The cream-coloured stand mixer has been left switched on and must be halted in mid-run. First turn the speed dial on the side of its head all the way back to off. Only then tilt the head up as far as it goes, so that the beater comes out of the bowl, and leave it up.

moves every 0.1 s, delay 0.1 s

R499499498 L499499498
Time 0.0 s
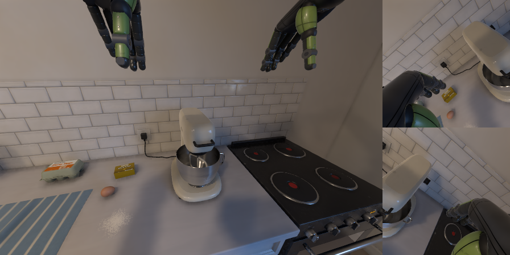C523 R555495333500600501479499598096t515488623i521606624m504606625r487607622l472604602e596499268 L478496309500600499521499402096t515512623i521394624m504394625r487393622l472396602e429493254

hold
hold
hold
R498498498
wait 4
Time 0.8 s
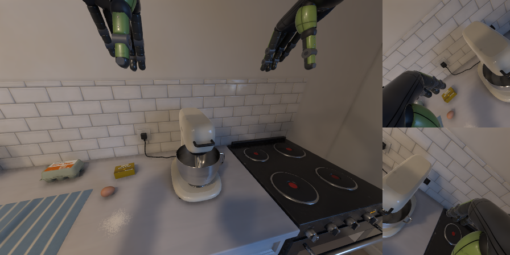C523 R555495333500600501479499598096t515488623i521606624m504606625r487607622l472604602e596499268 L478496309500600499521499402096t515512623i521394624m504394625r487393622l472396602e429493254

hold
hold
hold
hold
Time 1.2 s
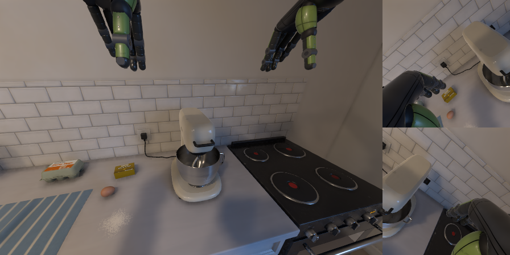C523 R555495333500600501479499598096t515488623i521606624m504606625r487607622l472604602e596499268 L478496309500600499521499402096t515512623i521394624m504394625r487393622l472396602e429493254

hold
hold
hold
hold
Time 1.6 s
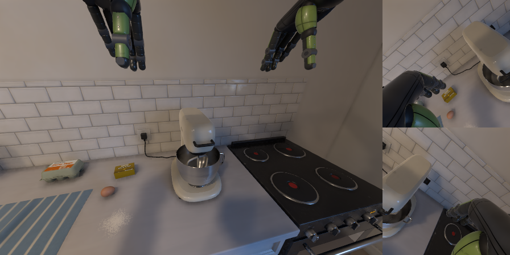C523 R555495333500600501479499598096t515488623i521606624m504606625r487607622l472604602e596499268 L478496309500600499521499402096t515512623i521394624m504394625r487393622l472396602e429493254

hold
hold
hold
hold
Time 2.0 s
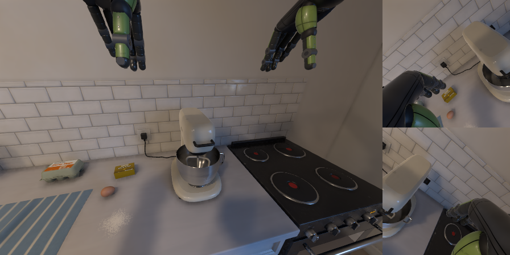C523 R555495333500600501479499598096t515488623i521606624m504606625r487607622l472604602e596499268 L478496309500600499521499402096t515512623i521394624m504394625r487393622l472396602e429493254

hold
hold
hold
hold
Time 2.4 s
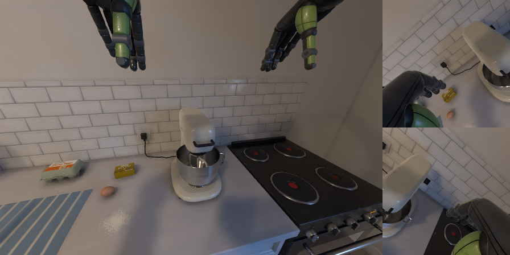C523 R555495333500600501479499598096t515488623i521606624m504606625r487607622l472604602e596499268 L478496309500600499521499402096t515512623i521394624m504394625r487393622l472396602e429493254

hold
R499494498e500495500 L498494498e499495500
R499485498e500487500 L498486498e499487500
R498478499e499480500 L499479498e500480500
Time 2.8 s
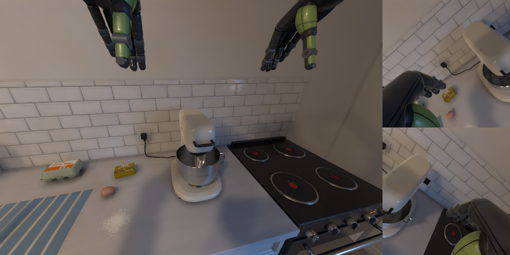C523 R555495333500600501479499598096t515488623i521606624m504606625r487607622l472604602e596498268 L478496309500600499521499402096t515512623i521394624m504394625r487393622l472396602e429491254

R498477499e500478500 L499477499e501478500
R499480499e502480500 L499480499e499479500
R499486498e502487500 L499486498e498486500
hold
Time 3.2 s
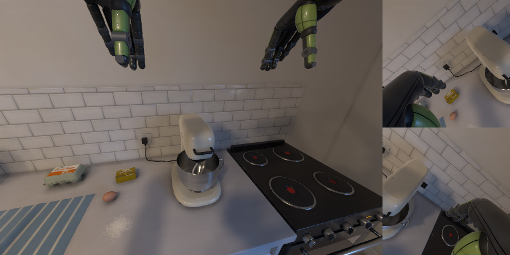C523 R555495333500600501479499598096t515488623i521606624m504606625r487607622l472604602e596499268 L478496309500600499521499402096t515512623i521394624m504394625r487393622l472396602e429492254

hold
hold
hold
hold
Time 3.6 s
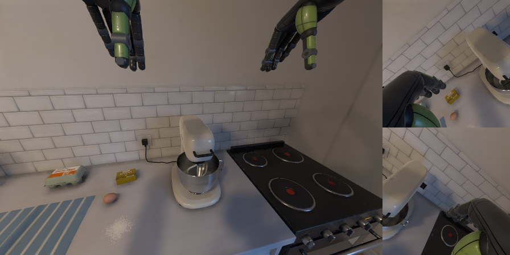C523 R555495333500600501479499598096t515488623i521606624m504606625r487607622l472604602e596499268 L478496309500600499521499402096t515512623i521394624m504394625r487393622l472396602e429492254

hold
R499499499
R500498498
R503497497501500501500
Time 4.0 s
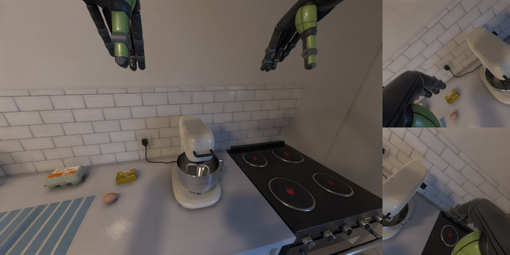C523 R555495333500600501479499598096t515488623i521606624m504606625r487607622l472604602e596499268 L478496309500600499521499402096t515512623i521394624m504394625r487393622l472396602e429492254

R507494495503501503500
R512492494504502505500 L499499498
R517490492505502507500e513505488
R520488491506502508500e515506484
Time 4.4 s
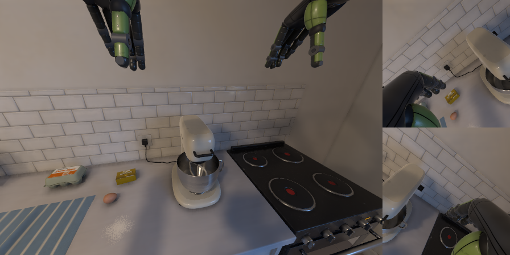C523 R559493332495600505481494598096t515488623i521606624m504606625r487607622l472604602e601501264 L478496309500600499521499402096t515512623i521394624m504394625r487393622l472396602e429493254

R523487489507502510500e518509484
R527487488507502511500e521513483
R530487487508502513500e523516482
R532487486509502515500e524520481
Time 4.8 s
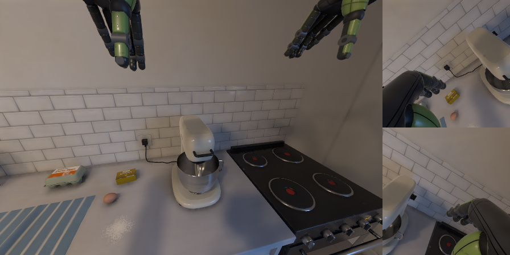C523 R570488328480597515486482597096t515488623i521606624m504606625r487607622l472604602e609506257 L478496309500600499521499402096t515512623i521394624m504394625r487393622l472396602e429493254

R534488484510502516500e526525482
R536489483511501517500e526529483
R535491484512500519500e526533485
R534493485512498520500e524537488
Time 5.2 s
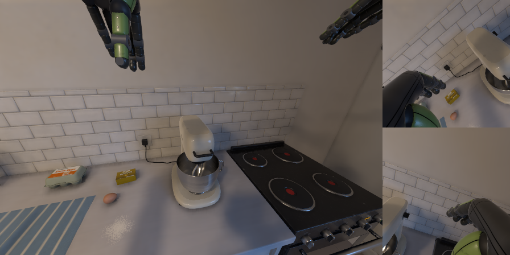C523 R584483323457585530494464593096t515488623i521606624m504606625r487607622l472604602e620519250 L478496309500600499521499402096t515512623i521394624m504394625r487393622l472396602e428493254

R533495486512497521500e523540493
R533503494510496522500e521544500
R533519513506494523500e518548509
R530536533501493523500e514549518
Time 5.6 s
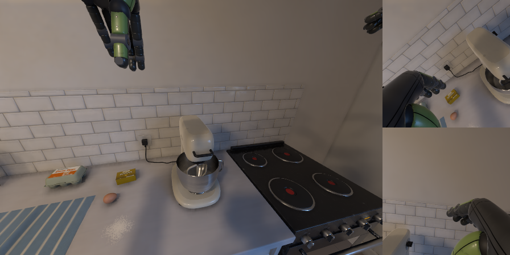C523 R598483320431561539504450586096t515488623i521606624m504606625r487607622l472604602e629537250 L477496309500600499521499402096t515512623i521394624m504394625r487393622l472396602e428493254

R520545545497492522500e509546525
R507547549496490521500e504545530
R494547551496489520500e498544533
R483546553496489519500e493541537 Le502500499
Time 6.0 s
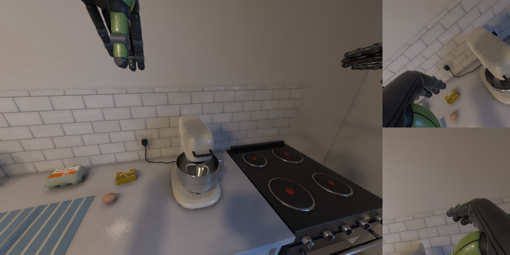C523 R604501339410535526508455589096t515488623i521606624m504606625r487607622l472604602e631557262 L477496309500600499521499402096t515512623i521394624m504394625r487393622l472396602e427493254

R483549559495492517500e487539543
R488552566493496514500e481532547
R488559572490499510500e476524548
R478560571489500506500e472518547
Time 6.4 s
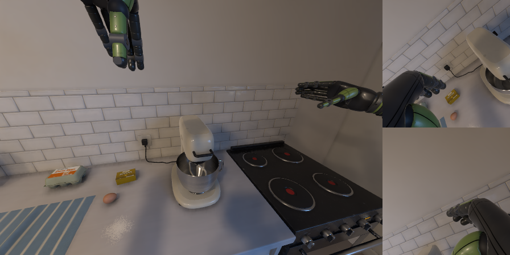C523 R599522366402515514508465593096t515488623i521606624m504606625r487607622l472604602e623571281 L477496309500600499521499402096t515512623i521394624m504394625r487393622l472396602e428492253

R466558567489499501500e467511547
R456553560489498497500e464502546
R448547552490498493500e462497542
R444540543491497490500e460491537
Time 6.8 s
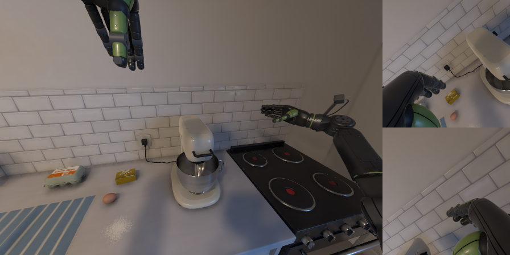C524 R583547394402516508505481598096t515488623i521606624m504606625r487607622l472604602e607573300 L477496309500600499521499402096t515512623i521394624m504394625r487393622l472396602e428492253

R443534535492497488500e461486534
R446526528494497486500e461482528
R451520522496497485500e461480524
R456513516497498485500e464480520 Le501501503
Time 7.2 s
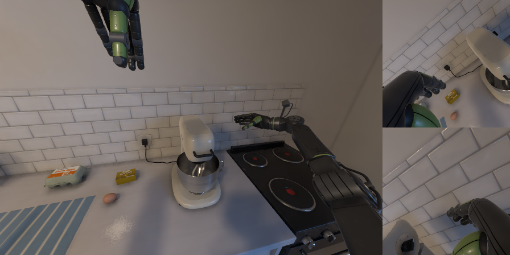C523 R559561408406534500497491600096t515488623i521606624m504606625r487607622l472604602e591566313 L478496308500600499521499402096t515512623i521394624m504394625r487393622l472396602e429493253

R461509511498498485500e465480515
R467503508499498486500e469479512
R473503505500499487500e472481509 Le501501501
R478499503500499489500
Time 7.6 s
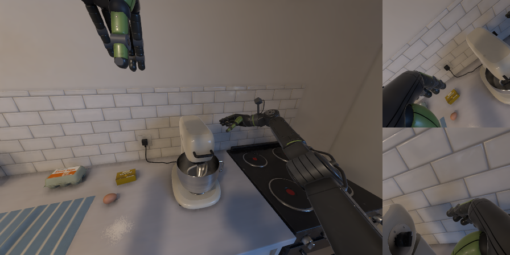C523 R544567414415552496492495600096t515488623i521606624m504606625r487607622l472604602e578558318 L478497308500600499521499402096t515512623i521394624m504394625r487393622l472396602e428493253

R484498501501500490500
R487494499501500492500
R492497498501500494500
R494497498
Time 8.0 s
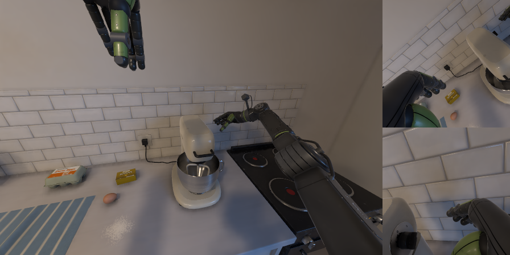C523 R538566415423563496491495599096t515488623i521606624m504606625r487607622l472604602e572553320 L478496308500600499521499402096t515512623i521394624m504394625r487393622l472396602e429492253

R497499498500500498500
hold
hold
hold
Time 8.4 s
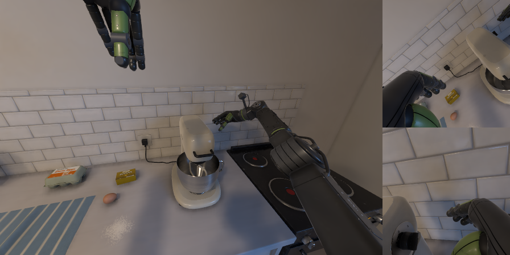C524 R537566416424565496490495599096t515488623i521606624m504606625r487607622l472604602e570551320 L478496308500600499521499402096t515512623i521394624m504394625r487393622l472396602e429492253

hold
hold
hold
hold
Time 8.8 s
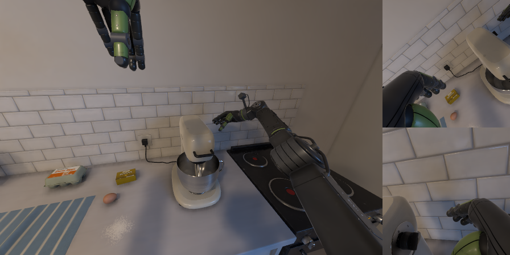C523 R537566416424565496490495599096t515488623i521606624m504606625r487607622l472604602e570551320 L478496308500600499521499402096t515512623i521394624m504394625r487393622l472396602e429492253

hold
hold
hold
hold
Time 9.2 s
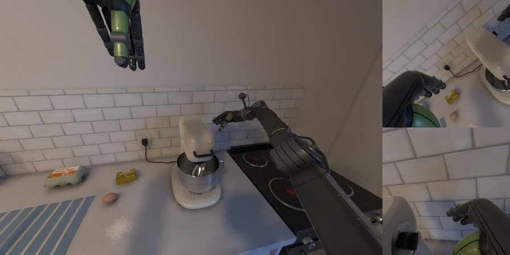C523 R537566416424565496490495599096t515488623i521606624m504606625r487607622l472604602e570552320 L478496308500600499521499402096t515512623i521394624m504394625r487393622l472396602e429492253

hold
hold
hold
hold
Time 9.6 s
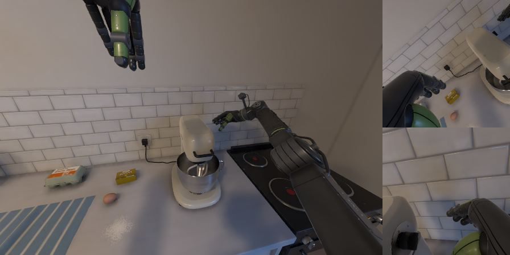C523 R537566416424565496490495599096t515488623i521606624m504606625r487607622l472604602e570552320 L478496308500600499521499402096t515512623i521394624m504394625r487393622l472396602e429492253

hold
hold
hold
hold
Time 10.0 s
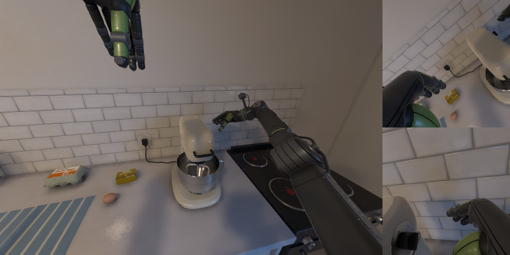C523 R537566416424565496490495599096t515488623i521606624m504606625r487607622l472604602e570552320 L478496308500600499521499402096t515512623i521394624m504394625r487393622l472396602e429492253

hold
hold
hold
hold
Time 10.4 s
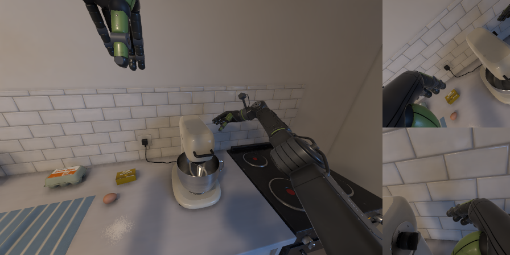C523 R537566416424565496490495599096t515488623i521606624m504606625r487607622l472604602e570552320 L478496308500600499521499402096t515512623i521394624m504394625r487393622l472396602e429492253

hold
hold
hold
hold
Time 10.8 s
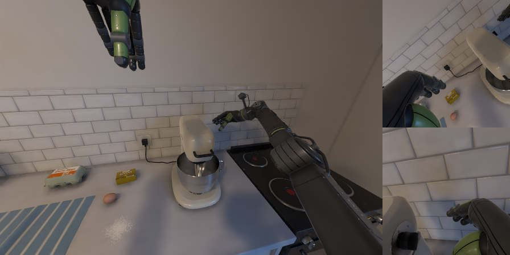C523 R537566416424565496490495599096t515488623i521606624m504606625r487607622l472604602e570552320 L478496308500600499521499402096t515512623i521394624m504394625r487393622l472396602e429492253

hold
hold
hold
hold
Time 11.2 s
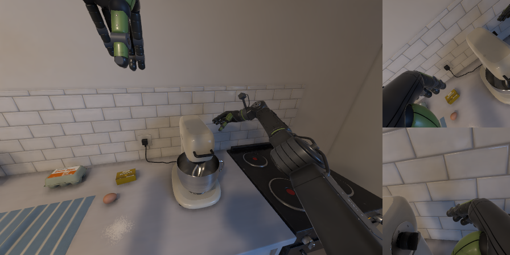C523 R537566416424565496490495599096t515488623i521606624m504606625r487607622l472604602e570552320 L478496308500600499521499402096t515512623i521394624m504394625r487393622l472396602e429492253

hold
hold
hold
hold
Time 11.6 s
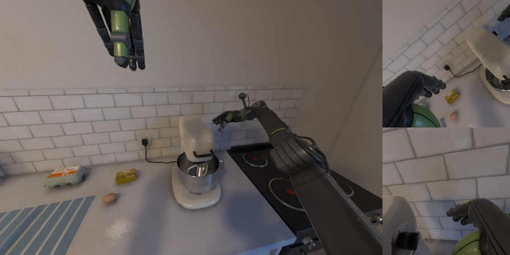C523 R537566416424565496490495599096t515488623i521606624m504606625r487607622l472604602e570552320 L478496308500600499521499402096t515512623i521394624m504394625r487393622l472396602e429492253

hold
hold
hold
hold
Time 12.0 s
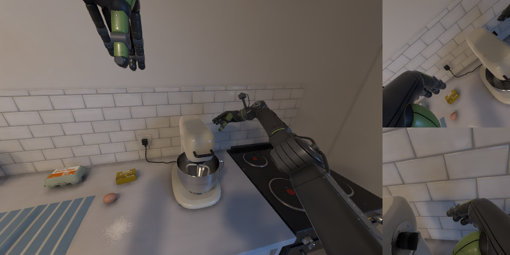C523 R537566416424565496490495599096t515488623i521606624m504606625r487607622l472604602e570552320 L478496308500600499521499402096t515512623i521394624m504394625r487393622l472396602e429492253

hold
hold
hold
hold
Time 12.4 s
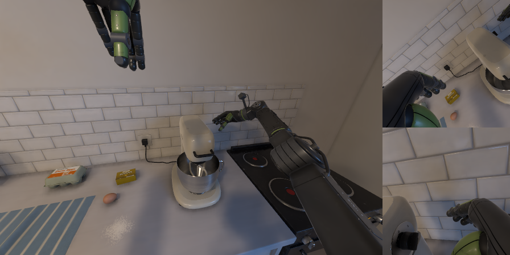C523 R537566416424565496490495599096t515488623i521606624m504606625r487607622l472604602e570552320 L478496308500600499521499402096t515512623i521394624m504394625r487393622l472396602e429492253

hold
hold
hold
hold
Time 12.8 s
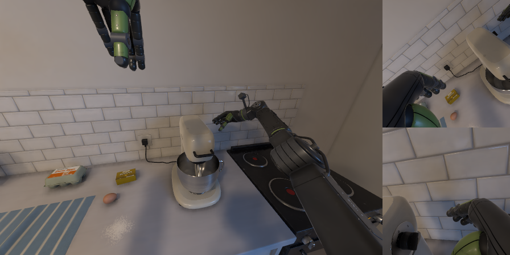C523 R537566416424565496490495599096t515488623i521606624m504606625r487607622l472604602e570552320 L478496308500600499521499402096t515512623i521394624m504394625r487393622l472396602e429492253

hold
hold
hold
hold
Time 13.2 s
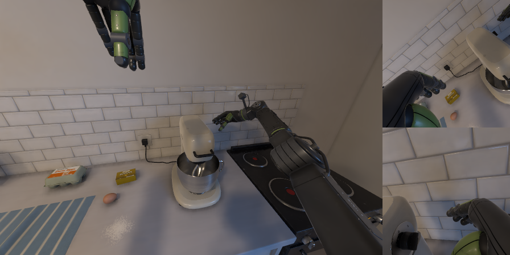C523 R537566416424565496490495599096t515488623i521606624m504606625r487607622l472604602e570552320 L478496308500600499521499402096t515512623i521394624m504394625r487393622l472396602e429492253

hold
hold
hold
hold
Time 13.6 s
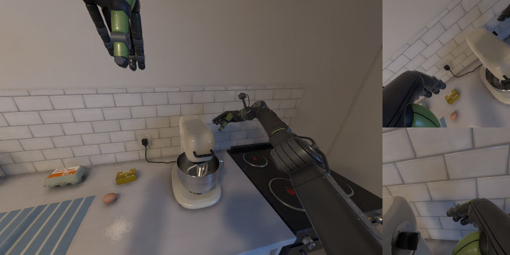C523 R537566416424565496490495599096t515488623i521606624m504606625r487607622l472604602e570552320 L478496308500600499521499402096t515512623i521394624m504394625r487393622l472396602e429492253

hold
hold
hold
hold
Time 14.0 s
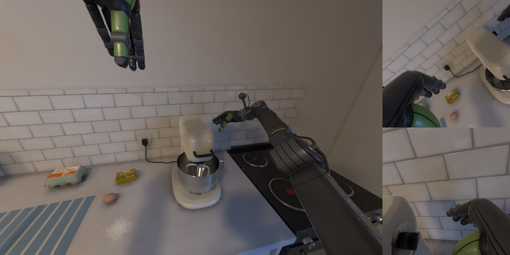C523 R537566416424565496490495599096t515488623i521606624m504606625r487607622l472604602e570552320 L478496308500600499521499402096t515512623i521394624m504394625r487393622l472396602e429492253

hold
hold
hold
hold
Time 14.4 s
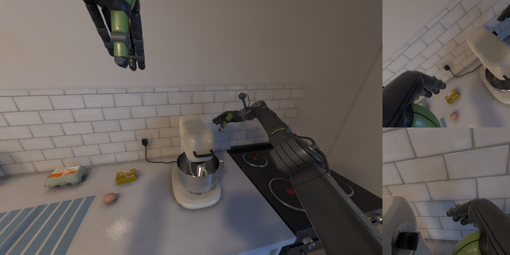C523 R537566416424565496490495599096t515488623i521606624m504606625r487607622l472604602e570552320 L478496308500600499521499402096t515512623i521394624m504394625r487393622l472396602e429492253

hold
hold
hold
hold
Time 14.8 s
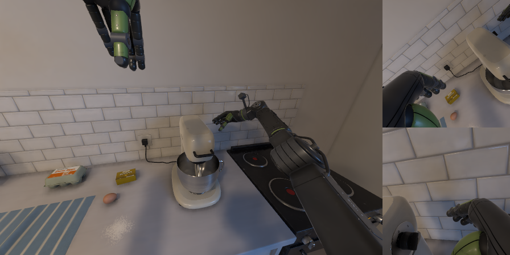C523 R537566416424565496490495599096t515488623i521606624m504606625r487607622l472604602e570552320 L478496308500600499521499402096t515512623i521394624m504394625r487393622l472396602e429492253

hold
hold
hold
hold
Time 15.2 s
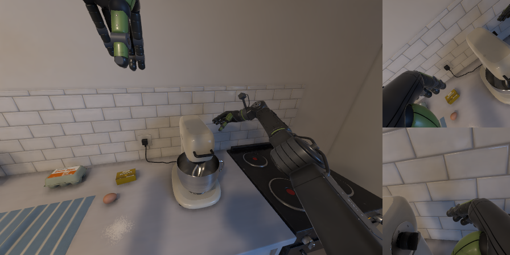C523 R537566416424565496490495599096t515488623i521606624m504606625r487607622l472604602e570552320 L478496308500600499521499402096t515512623i521394624m504394625r487393622l472396602e429492253

hold
hold
hold
hold
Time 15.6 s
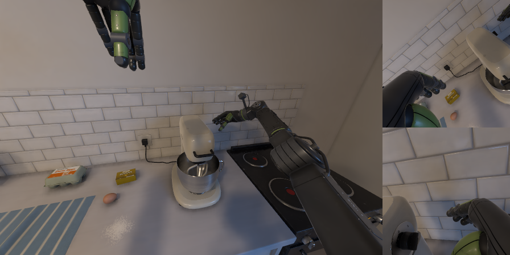C523 R537566416424565496490495599096t515488623i521606624m504606625r487607622l472604602e570552320 L478496308500600499521499402096t515512623i521394624m504394625r487393622l472396602e429492253

hold
hold
hold
hold
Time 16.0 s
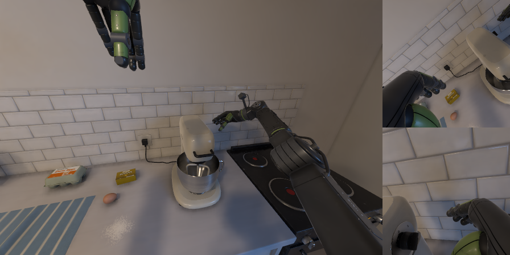C523 R537566416424565496490495599096t515488623i521606624m504606625r487607622l472604602e570552320 L478496308500600499521499402096t515512623i521394624m504394625r487393622l472396602e429492253

hold
hold
hold
R483503497t500511501i500489501m500488500r500488500l500491504
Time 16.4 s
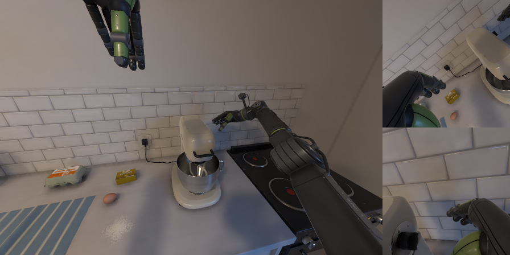C523 R537566416424565496490495599096t515488623i521606624m504606625r487607622l472604602e570552320 L478496308500600499521499402096t515512623i521394624m504394625r487393622l472396602e429492253

R467507496
R464508495500501499500t500513501i500487501m500488500r500489500l500493504
R470504494t500512500i500489500m500488500r500489500l501494503
R477501494t500512500i500488500m500488500r500488500l501486503
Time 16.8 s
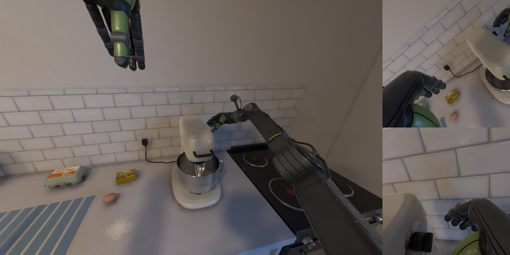C524 R526569415425566496491495599078t515500624i521593626m504594625r488594622l472596606e574559319 L478496308500600499521499402096t515512623i521394624m504394625r487393622l472396602e429492253

R485499495t500512500i500490500m500488500r500488500l501489502
Rt500502500i500501500m500499500r500494500l500493501
Rt500509500i500497500m500498500r500495500l500497500
R499499498t500503500i500496500m500496500
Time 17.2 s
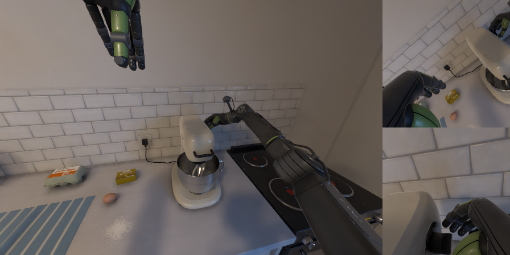C523 R521569414425566497491495599057t515511625i521584626m504583625r488582622l473584609e574560319 L478496308500600499521499402096t515512623i521394624m504394625r487393622l472396602e429492253

Rt500510500i500489500m500488500r500488500l500488500
Rt500510500i500488500m500488500r500488500l500489500
R499498498t500511500i500487500m500488500r500488500l500489500
Rt500510500i500494500m500495500r500494500l500496500
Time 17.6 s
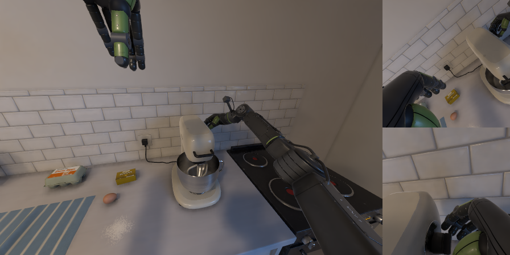C523 R520569414425566497491495599036t515522625i521572626m504572625r488570622l473573609e574560319 L478496308500600499521499402096t515512623i521394624m504394625r487393622l472396602e429492253

Rt500504500i500493500m500495500r500496500l500495500
Rt500502499i500496499m500499499r500495500l500494500
Rt501510497i500492498m500497499
Rt502518494i499489496m500496498
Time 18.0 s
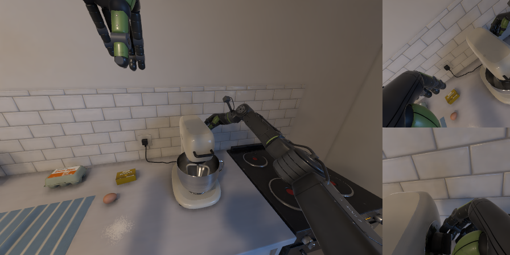C523 R521569414425566497491495599027t515525625i521568626m504566625r488564622l473566609e574560319 L478496308500600499521499402096t515512623i521394624m504394625r487393622l472396602e429492253

R499499497504500500500t502521493i499488496e507502498
R500499497512500502500t502521494i499487497m500496499r500498500l500498500
R500499497517500504500i500486496
R501500496519501504500t502519494i500485496
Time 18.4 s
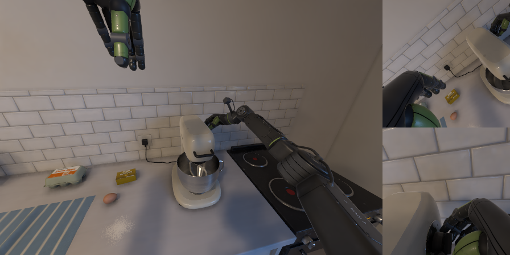C523 R521569414424564504491484598022t515528624i521568626m504563624r488561622l473563609e581565318 L478496308500600499521499402096t515512623i521394624m504394625r487393622l472396602e429492253

R500500496519501504500
R500500497519500504500
R500500497519499504500 L502505500503500500500t500497501i500501501m500501500r500504500l500502501
R499500497519500504500 L508515504508501500500t500490503i500505502m500503501
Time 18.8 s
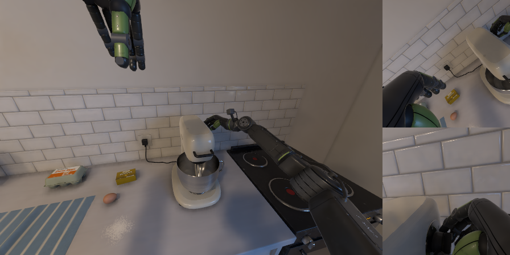C523 R521569414420556521493457590021t515529624i521568626m504562624r488560622l473562609e588575314 L478496309500600500521500402096t515512623i521394624m504394625r487393622l472396602e428493253

R499500497519500505500 L513525508512502500500t500495501i500505501m500505500r500505500l500503502
R499500497519500504500t502518495 L517532510515502499500t500497501i500505501r500504500
R499500497519500504500 L519536511517502499500t500498499i500505500m500504499r500505500l500505503
R499500497519500504500t502517495i499486496 L520537511518502500500t500497500i500504500m500505500r500505500l500503501
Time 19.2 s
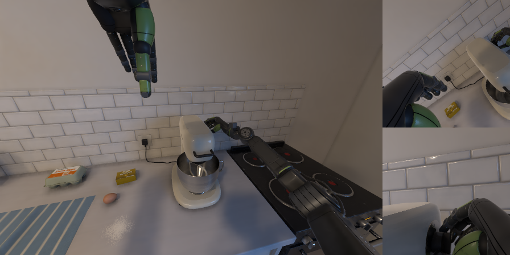C523 R521569414417544535497434575021t515528624i521568626m504562624r488560622l473562609e585589311 L484508314500598518519518403091t515506625i521401626m504399625r488399622l472399604e422495255

R499500497519500504500t502516495 L520536511518502500500i500504500m500505500r500505500l500503502
R500500497519500504500t501515496i499487497m501500500 L520537511517502499500t500497500i500504500m500505501r500505500l500502501
R500500497519500504500t501514496 L520537511517502499500t500497500i500504500m500505500r500505500l501507503
R500500497520500504500 L520537512517502500500t500497500i500504500m500505500r500505500
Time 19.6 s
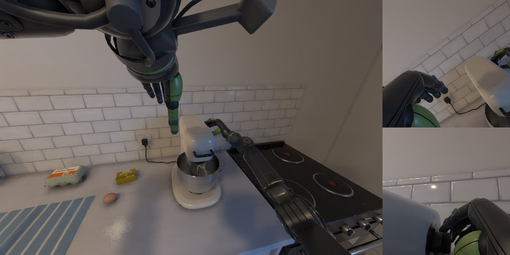C523 R521570413415527545501416554022t515528624i521568626m504562624r488560622l473562609e573601309 L493525320501590543516542411081t515502625i521406626m504404626r488406622l472403606e423497258

R500500497517500504500t501507498i500494498m499500500 L520537512517502500500t500491500i500504500m500509500r500505500l501508503
R499500498511500503500t500501500i500500499 L520537512517502499500i500504500m500505500r500505500
R501498498506500501500t500498500i500502500m500502500r500502500l500502500 L520537512517502499500t500492500i500504500m500505500r500505500l500504501
R505498499t499496500i500504500m500504500r500505500l500505500 L520537512517502500500t500498500i500504500m500504500r500504500
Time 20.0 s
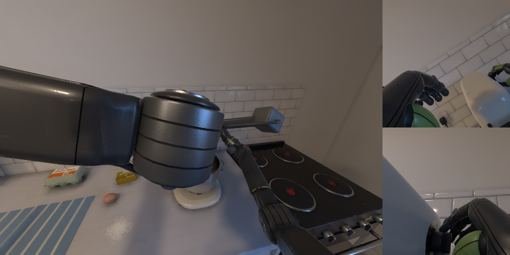C524 R521570413414513549506407536024t516527624i521569626m504563624r488560622l473562609e565603310 L502540327502576564514564424067t515493625i521411626m504412626r488412621l473411609e433499266

R513499500t499490500i500510500m500511501r500511500l500514500e508493503 L519538513518502500500t500498500i500504500m500503500
R525500500t499482500i500513500m500517501r500517500l500516500e515492502 L519538514518502499500t500497500i500502500e536530535
R535503496t500486500i500510499l500514500 L518534512516502499500t500499500i500502500e528541539
R540506491t500493500m500509500r500512500l501509500 L514528510513502500500t500494500i500503500m500503500e521540533
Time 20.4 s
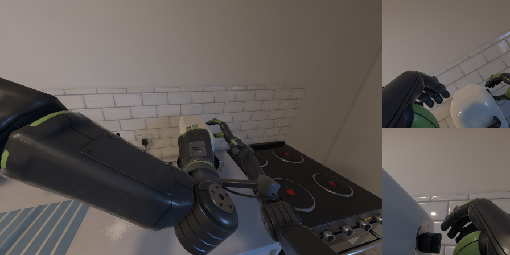C523 R529570414414513550506406535049t515514624i521580626m504576625r488574622l472577610e571601310 L511556334505558582511581442060t515490625i521415626m504415626r488415621l473413610e447511280

R531505489l500506500 L508518505509501500500t500501500i500499500m500501500e514528521
R514501492 L503507500i500500499
R501499496 Li500499500m500499500
hold
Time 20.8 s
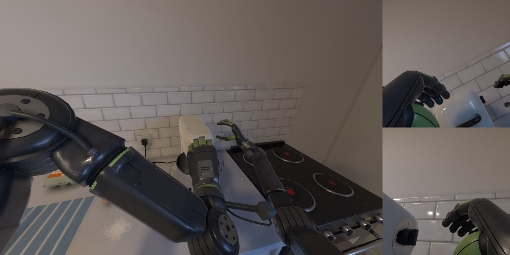C524 R539573411414513549506406535056t515511624i521582625m504582625r488582622l472585610e575602307 L514563336506549587510587451059t515490625i521416625m504417626r488415621l473413610e451518285

L498499499
hold
hold
R499498497
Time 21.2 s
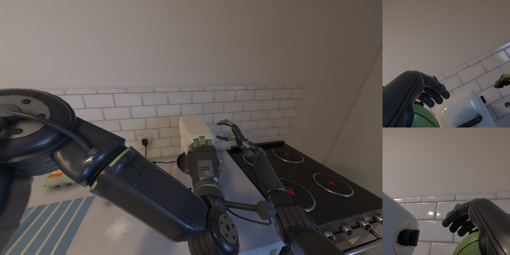C524 R539572411414513549506406535056t515511624i521583625m504582625r488582622l472585610e575602308 L514563336506549587510586451060t515491625i521416626m504416626r488415621l473413610e451518285

L499498498
hold
R499498498
hold
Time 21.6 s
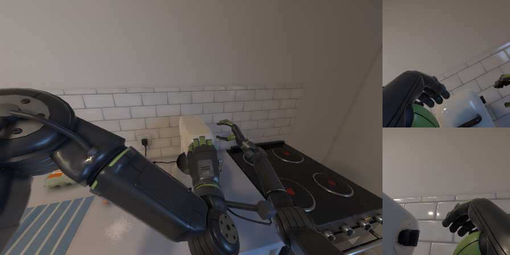C523 R539572411414513549506406535056t515511624i521583625m504582625r488582622l472585610e575602307 L514563336506549587510586451060t515491625i521416626m504416626r488415621l473413610e451518285

R502498497 L499500500t500496500i500504500m500505500r500505500l500505500
R515498489 L501507510t500491500l500509500e497517511
R529498481 L503515519t500490500i500510500m500511500r500510500l500510499e494531519
R536499478 L502517523t500491500i500505500m500506500r500505500l500502499e495531517
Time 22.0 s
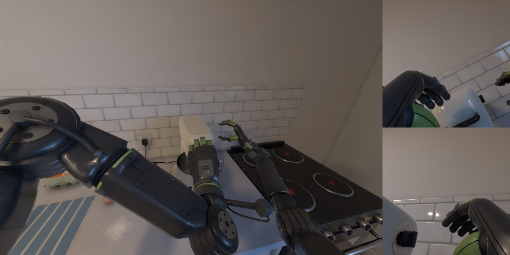C523 R546572407414513550506406535056t515511624i521583625m504582625r488582622l472585610e581605304 L515566341506549587510586451048t515484625i521420626m504422626r488420622l473422610e450524289

R535499479 L501514520t500497500i500505500m500506500r500505500l500503500e500518509
R528498482 L500508514t500496500i500506500m500504500r500505500l500504500e504507503
R520498486 L500504508t500496499i500504500m500502500r500505500e503503501
R509498491 L499501503t501481495i500511498m500506498r500504500e503501500
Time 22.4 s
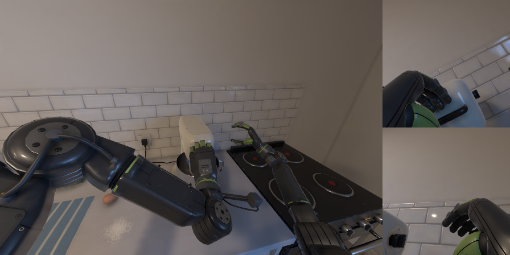C524 R558572400414513550506406535056t515511624i521583625m504582625r488582622l472585610e588607298 L516571348506549587510586451035t515478625i521428626m504429626r488427622l473426609e450529291

R502498496 Lt500492498i500505499m500503499
Lt500502501i500501500m500501500
Lt499504502i500502501m500503501r500505500l500505500
hold
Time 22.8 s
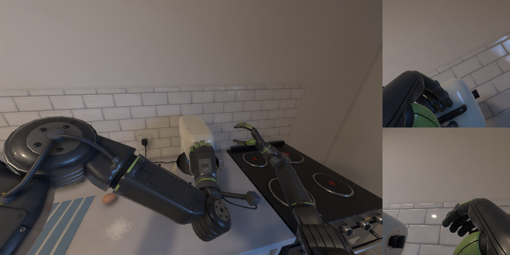C524 R559572400414513549506406535056t515511624i521583625m504582625r488582622l472585610e589607298 L516571348506549587510586451026t515473624i521432625m504431625r488430622l473428609e450528291

Lt500497500i500505500m500505500r500505500l500505500
Lt500496500i500505500m500505500r500505500l500505500
L499499498i500505500m500505500r500505500l500505500
Lt500497500i500505500m500505500r500505500l500505500
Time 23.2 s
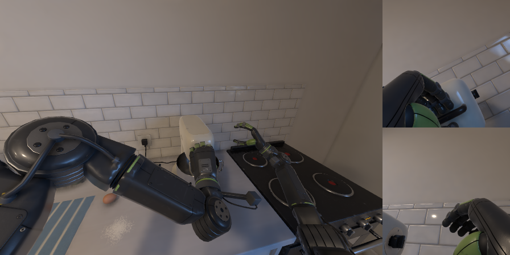C524 R559572400414513549506406535056t515511624i521583625m504582625r488582622l472585610e589607298 L516571348506549587510586451016t515469624i521438626m504438625r488437622l473435609e450528291

Lt500497500i500505500m500505500r500505500l500505500
Lt500496500i500504500m500505500r500505500l500505500
Li500501500
Lt500496500
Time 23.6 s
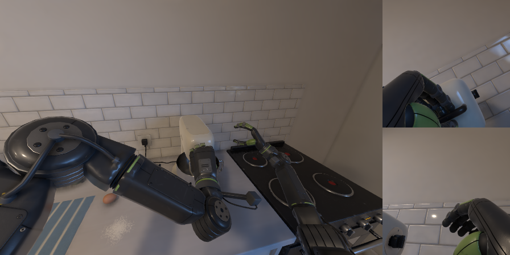C524 R559572400414513549506406535056t515511624i521583625m504582625r488582622l472585610e589607298 L516571348506549587510586451009t515466624i521441626m504442626r488443622l472441609e450528291

Lt500493498i500507498m500502499r500506500l500506500
Lt502483493i499512495m500505497
L499497499t503474488i499518493m500508496r500504498
L499489500499500499500t505464480i499523489m500511494r501507497l501503499e494500500
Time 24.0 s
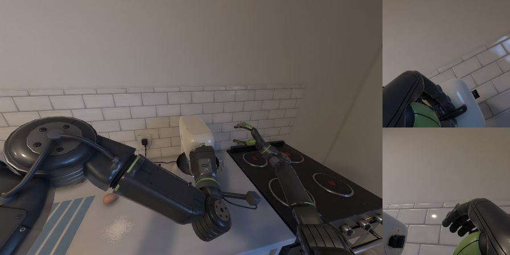C524 R559572400414513549506406535056t515511624i521583625m504582625r488582622l472585610e589607298 L516571348506549587510586451005t515464624i521443625m504444625r487446622l472444610e450528291

L498477502498500499500t505463479e485502501
L497460508497500498500t506460478i499521490m501509496r501504498e476502501
L495447513496500498500t506459477r500504498e473501500
L493441518495500498500e480490494
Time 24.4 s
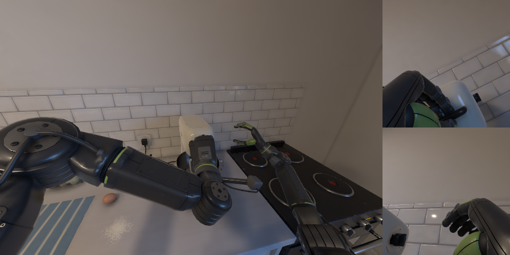C524 R559572400414513549506406535056t515511624i521583625m504582625r488582622l472585610e589607298 L515558352506554584511583445004t515465624i521445625m504446625r488447621l472446609e441529291

L493443522495500498500e489481489
L493445526495500498500e495481489
L492448529495500498500e499486492
L491452533495500498500t505461478i498522489
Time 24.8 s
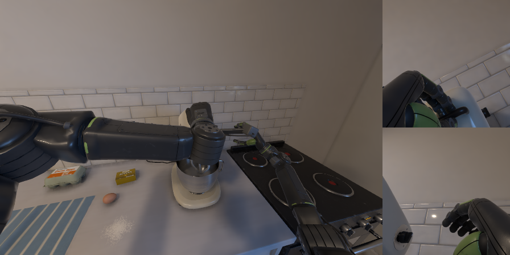C524 R560572400414513549506406535056t515511624i521583625m504582625r488582622l472585610e589607298 L512537364508562578513577437004t516464623i522444625m504445625r487447622l472445609e437522287

L491456534495500498500
L491462533496500499500
L491467530497499499500t504462479r502506497l502502500
L493474524498499499500
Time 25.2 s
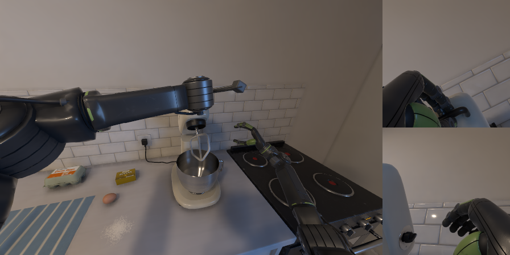C524 R559572400414513549506406535056t515511624i521583625m504582625r488582622l472585610e589607297 L509523379509569572514571431003t516463623i519444625m504445625r487447622l472445609e442520286

L494480517498500499500
L495485510499500499500
L497489505
L497491501
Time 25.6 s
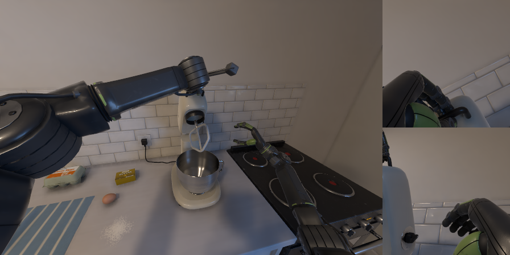C524 R559572399414513549506406535056t515511624i521583625m504582625r488582622l472585610e589607297 L508518385510571569514568428003t515464623i519445625m504446625r488448621l472446609e447520286

Lt505461478i500522489m500509494r500504498l501502499
hold
hold
L498492497
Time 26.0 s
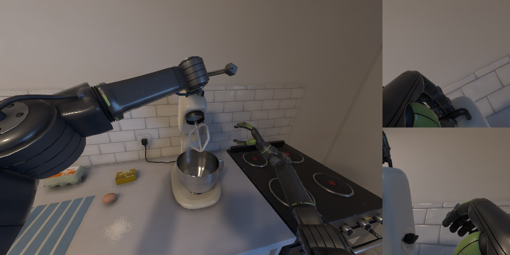C524 R559572399414513549506406535056t515511624i521583625m504582625r488582622l472585610e589607297 L508518386510571570515568428002t515465624i521447624m504449623r488450620l473447609e447521287

L498492497
L498495497t502478492i499510496m501503499r500501500
L498496496t501500500i499500500m501500500r501500500l500501500
L498495494t500502500i500498500m500498500r500498500l500498500
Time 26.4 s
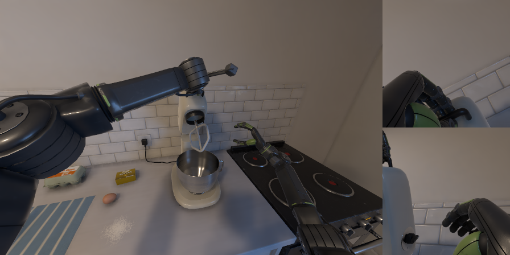C524 R559572399414513549506406535056t515511624i521583625m504582625r488582622l472585610e589607297 L507518386510570570515569429004t515467624i520447625m504448624r488449621l473447609e447520287

L498493492t500503500i500496500m499496500r500495500l500496500
L499489485t500498499i501499500m499499499r500499500l500498500
L498483476t500499499i500497500m500498500r500498500l500497500
L499479469t500509500i500487501m500486501r500485500l499485501
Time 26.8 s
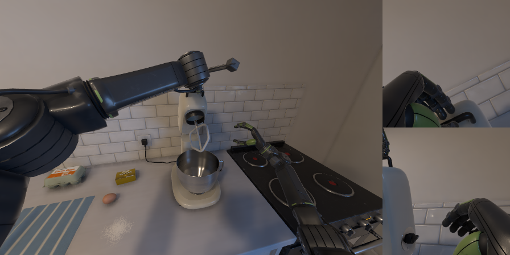C524 R559572399414513549506406535056t515511624i521583625m504582625r488582622l472585610e589607297 L507513381510570571515570430009t516469624i521444625m503445623r488446621l472445609e445517285

L500478464499500500500t499522500i500479501m500478502r500477501l500478502
L502481463t500509500i500487500m500486501r500489500l500487500
L504486465t500514500i500483500m500483501r500484501l500483500
L503491475t500509500i500486500m501486500r500486500l501487499
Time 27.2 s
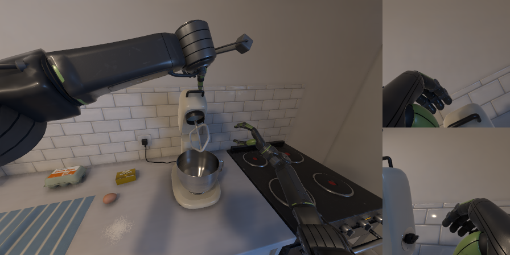C523 R560572400414513549506406535056t515511624i521583625m504582625r488582622l472585610e589607298 L508505367510570571515569429042t515483624i521426625m503426625r488428622l472425610e441510279

L501496488
Lr500492499l501495499
Lr500497500l500497499
hold
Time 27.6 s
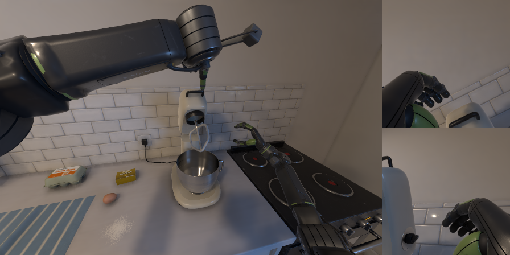C524 R559572400414513549506406535056t515511624i521583625m504582625r488582622l472585610e589607298 L509504364510570570515569429064t515493624i521414626m504414625r488413621l473413609e441509278

Ll500498500
L499498497l500499500
L499498496
hold
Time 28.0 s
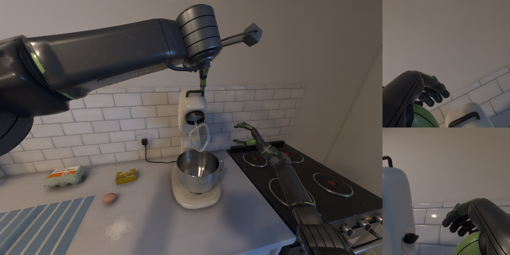C524 R559572400414513549506406535056t515511624i521583625m504582625r488582622l472585610e589607298 L509504364510570570515569429064t515493624i521414626m504414625r488413622l472411609e441509278

hold
L498499498
hold
hold
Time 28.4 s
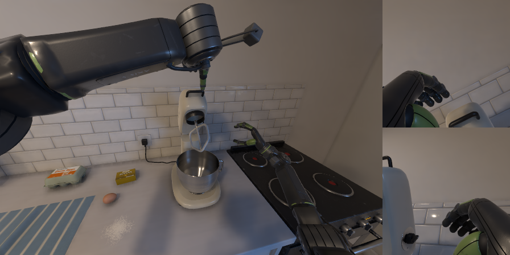C524 R559572400414513549506406535056t515511624i521583625m504582625r488582622l472585610e589607298 L509504363510570570515569429064t515493624i521414626m504414625r488413622l472411609e440509278

hold
hold
hold
hold
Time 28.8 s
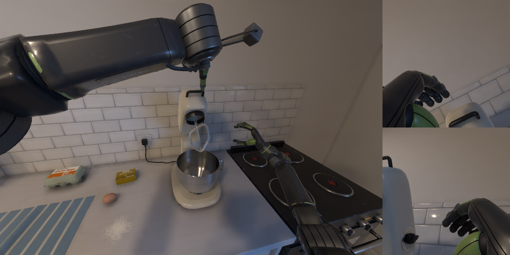C524 R559572400414513549506406535056t515511624i521583625m504582625r488582622l472585610e589607298 L509504363510570570515569429064t515493624i521414626m504414625r488413622l472411609e440509278

done
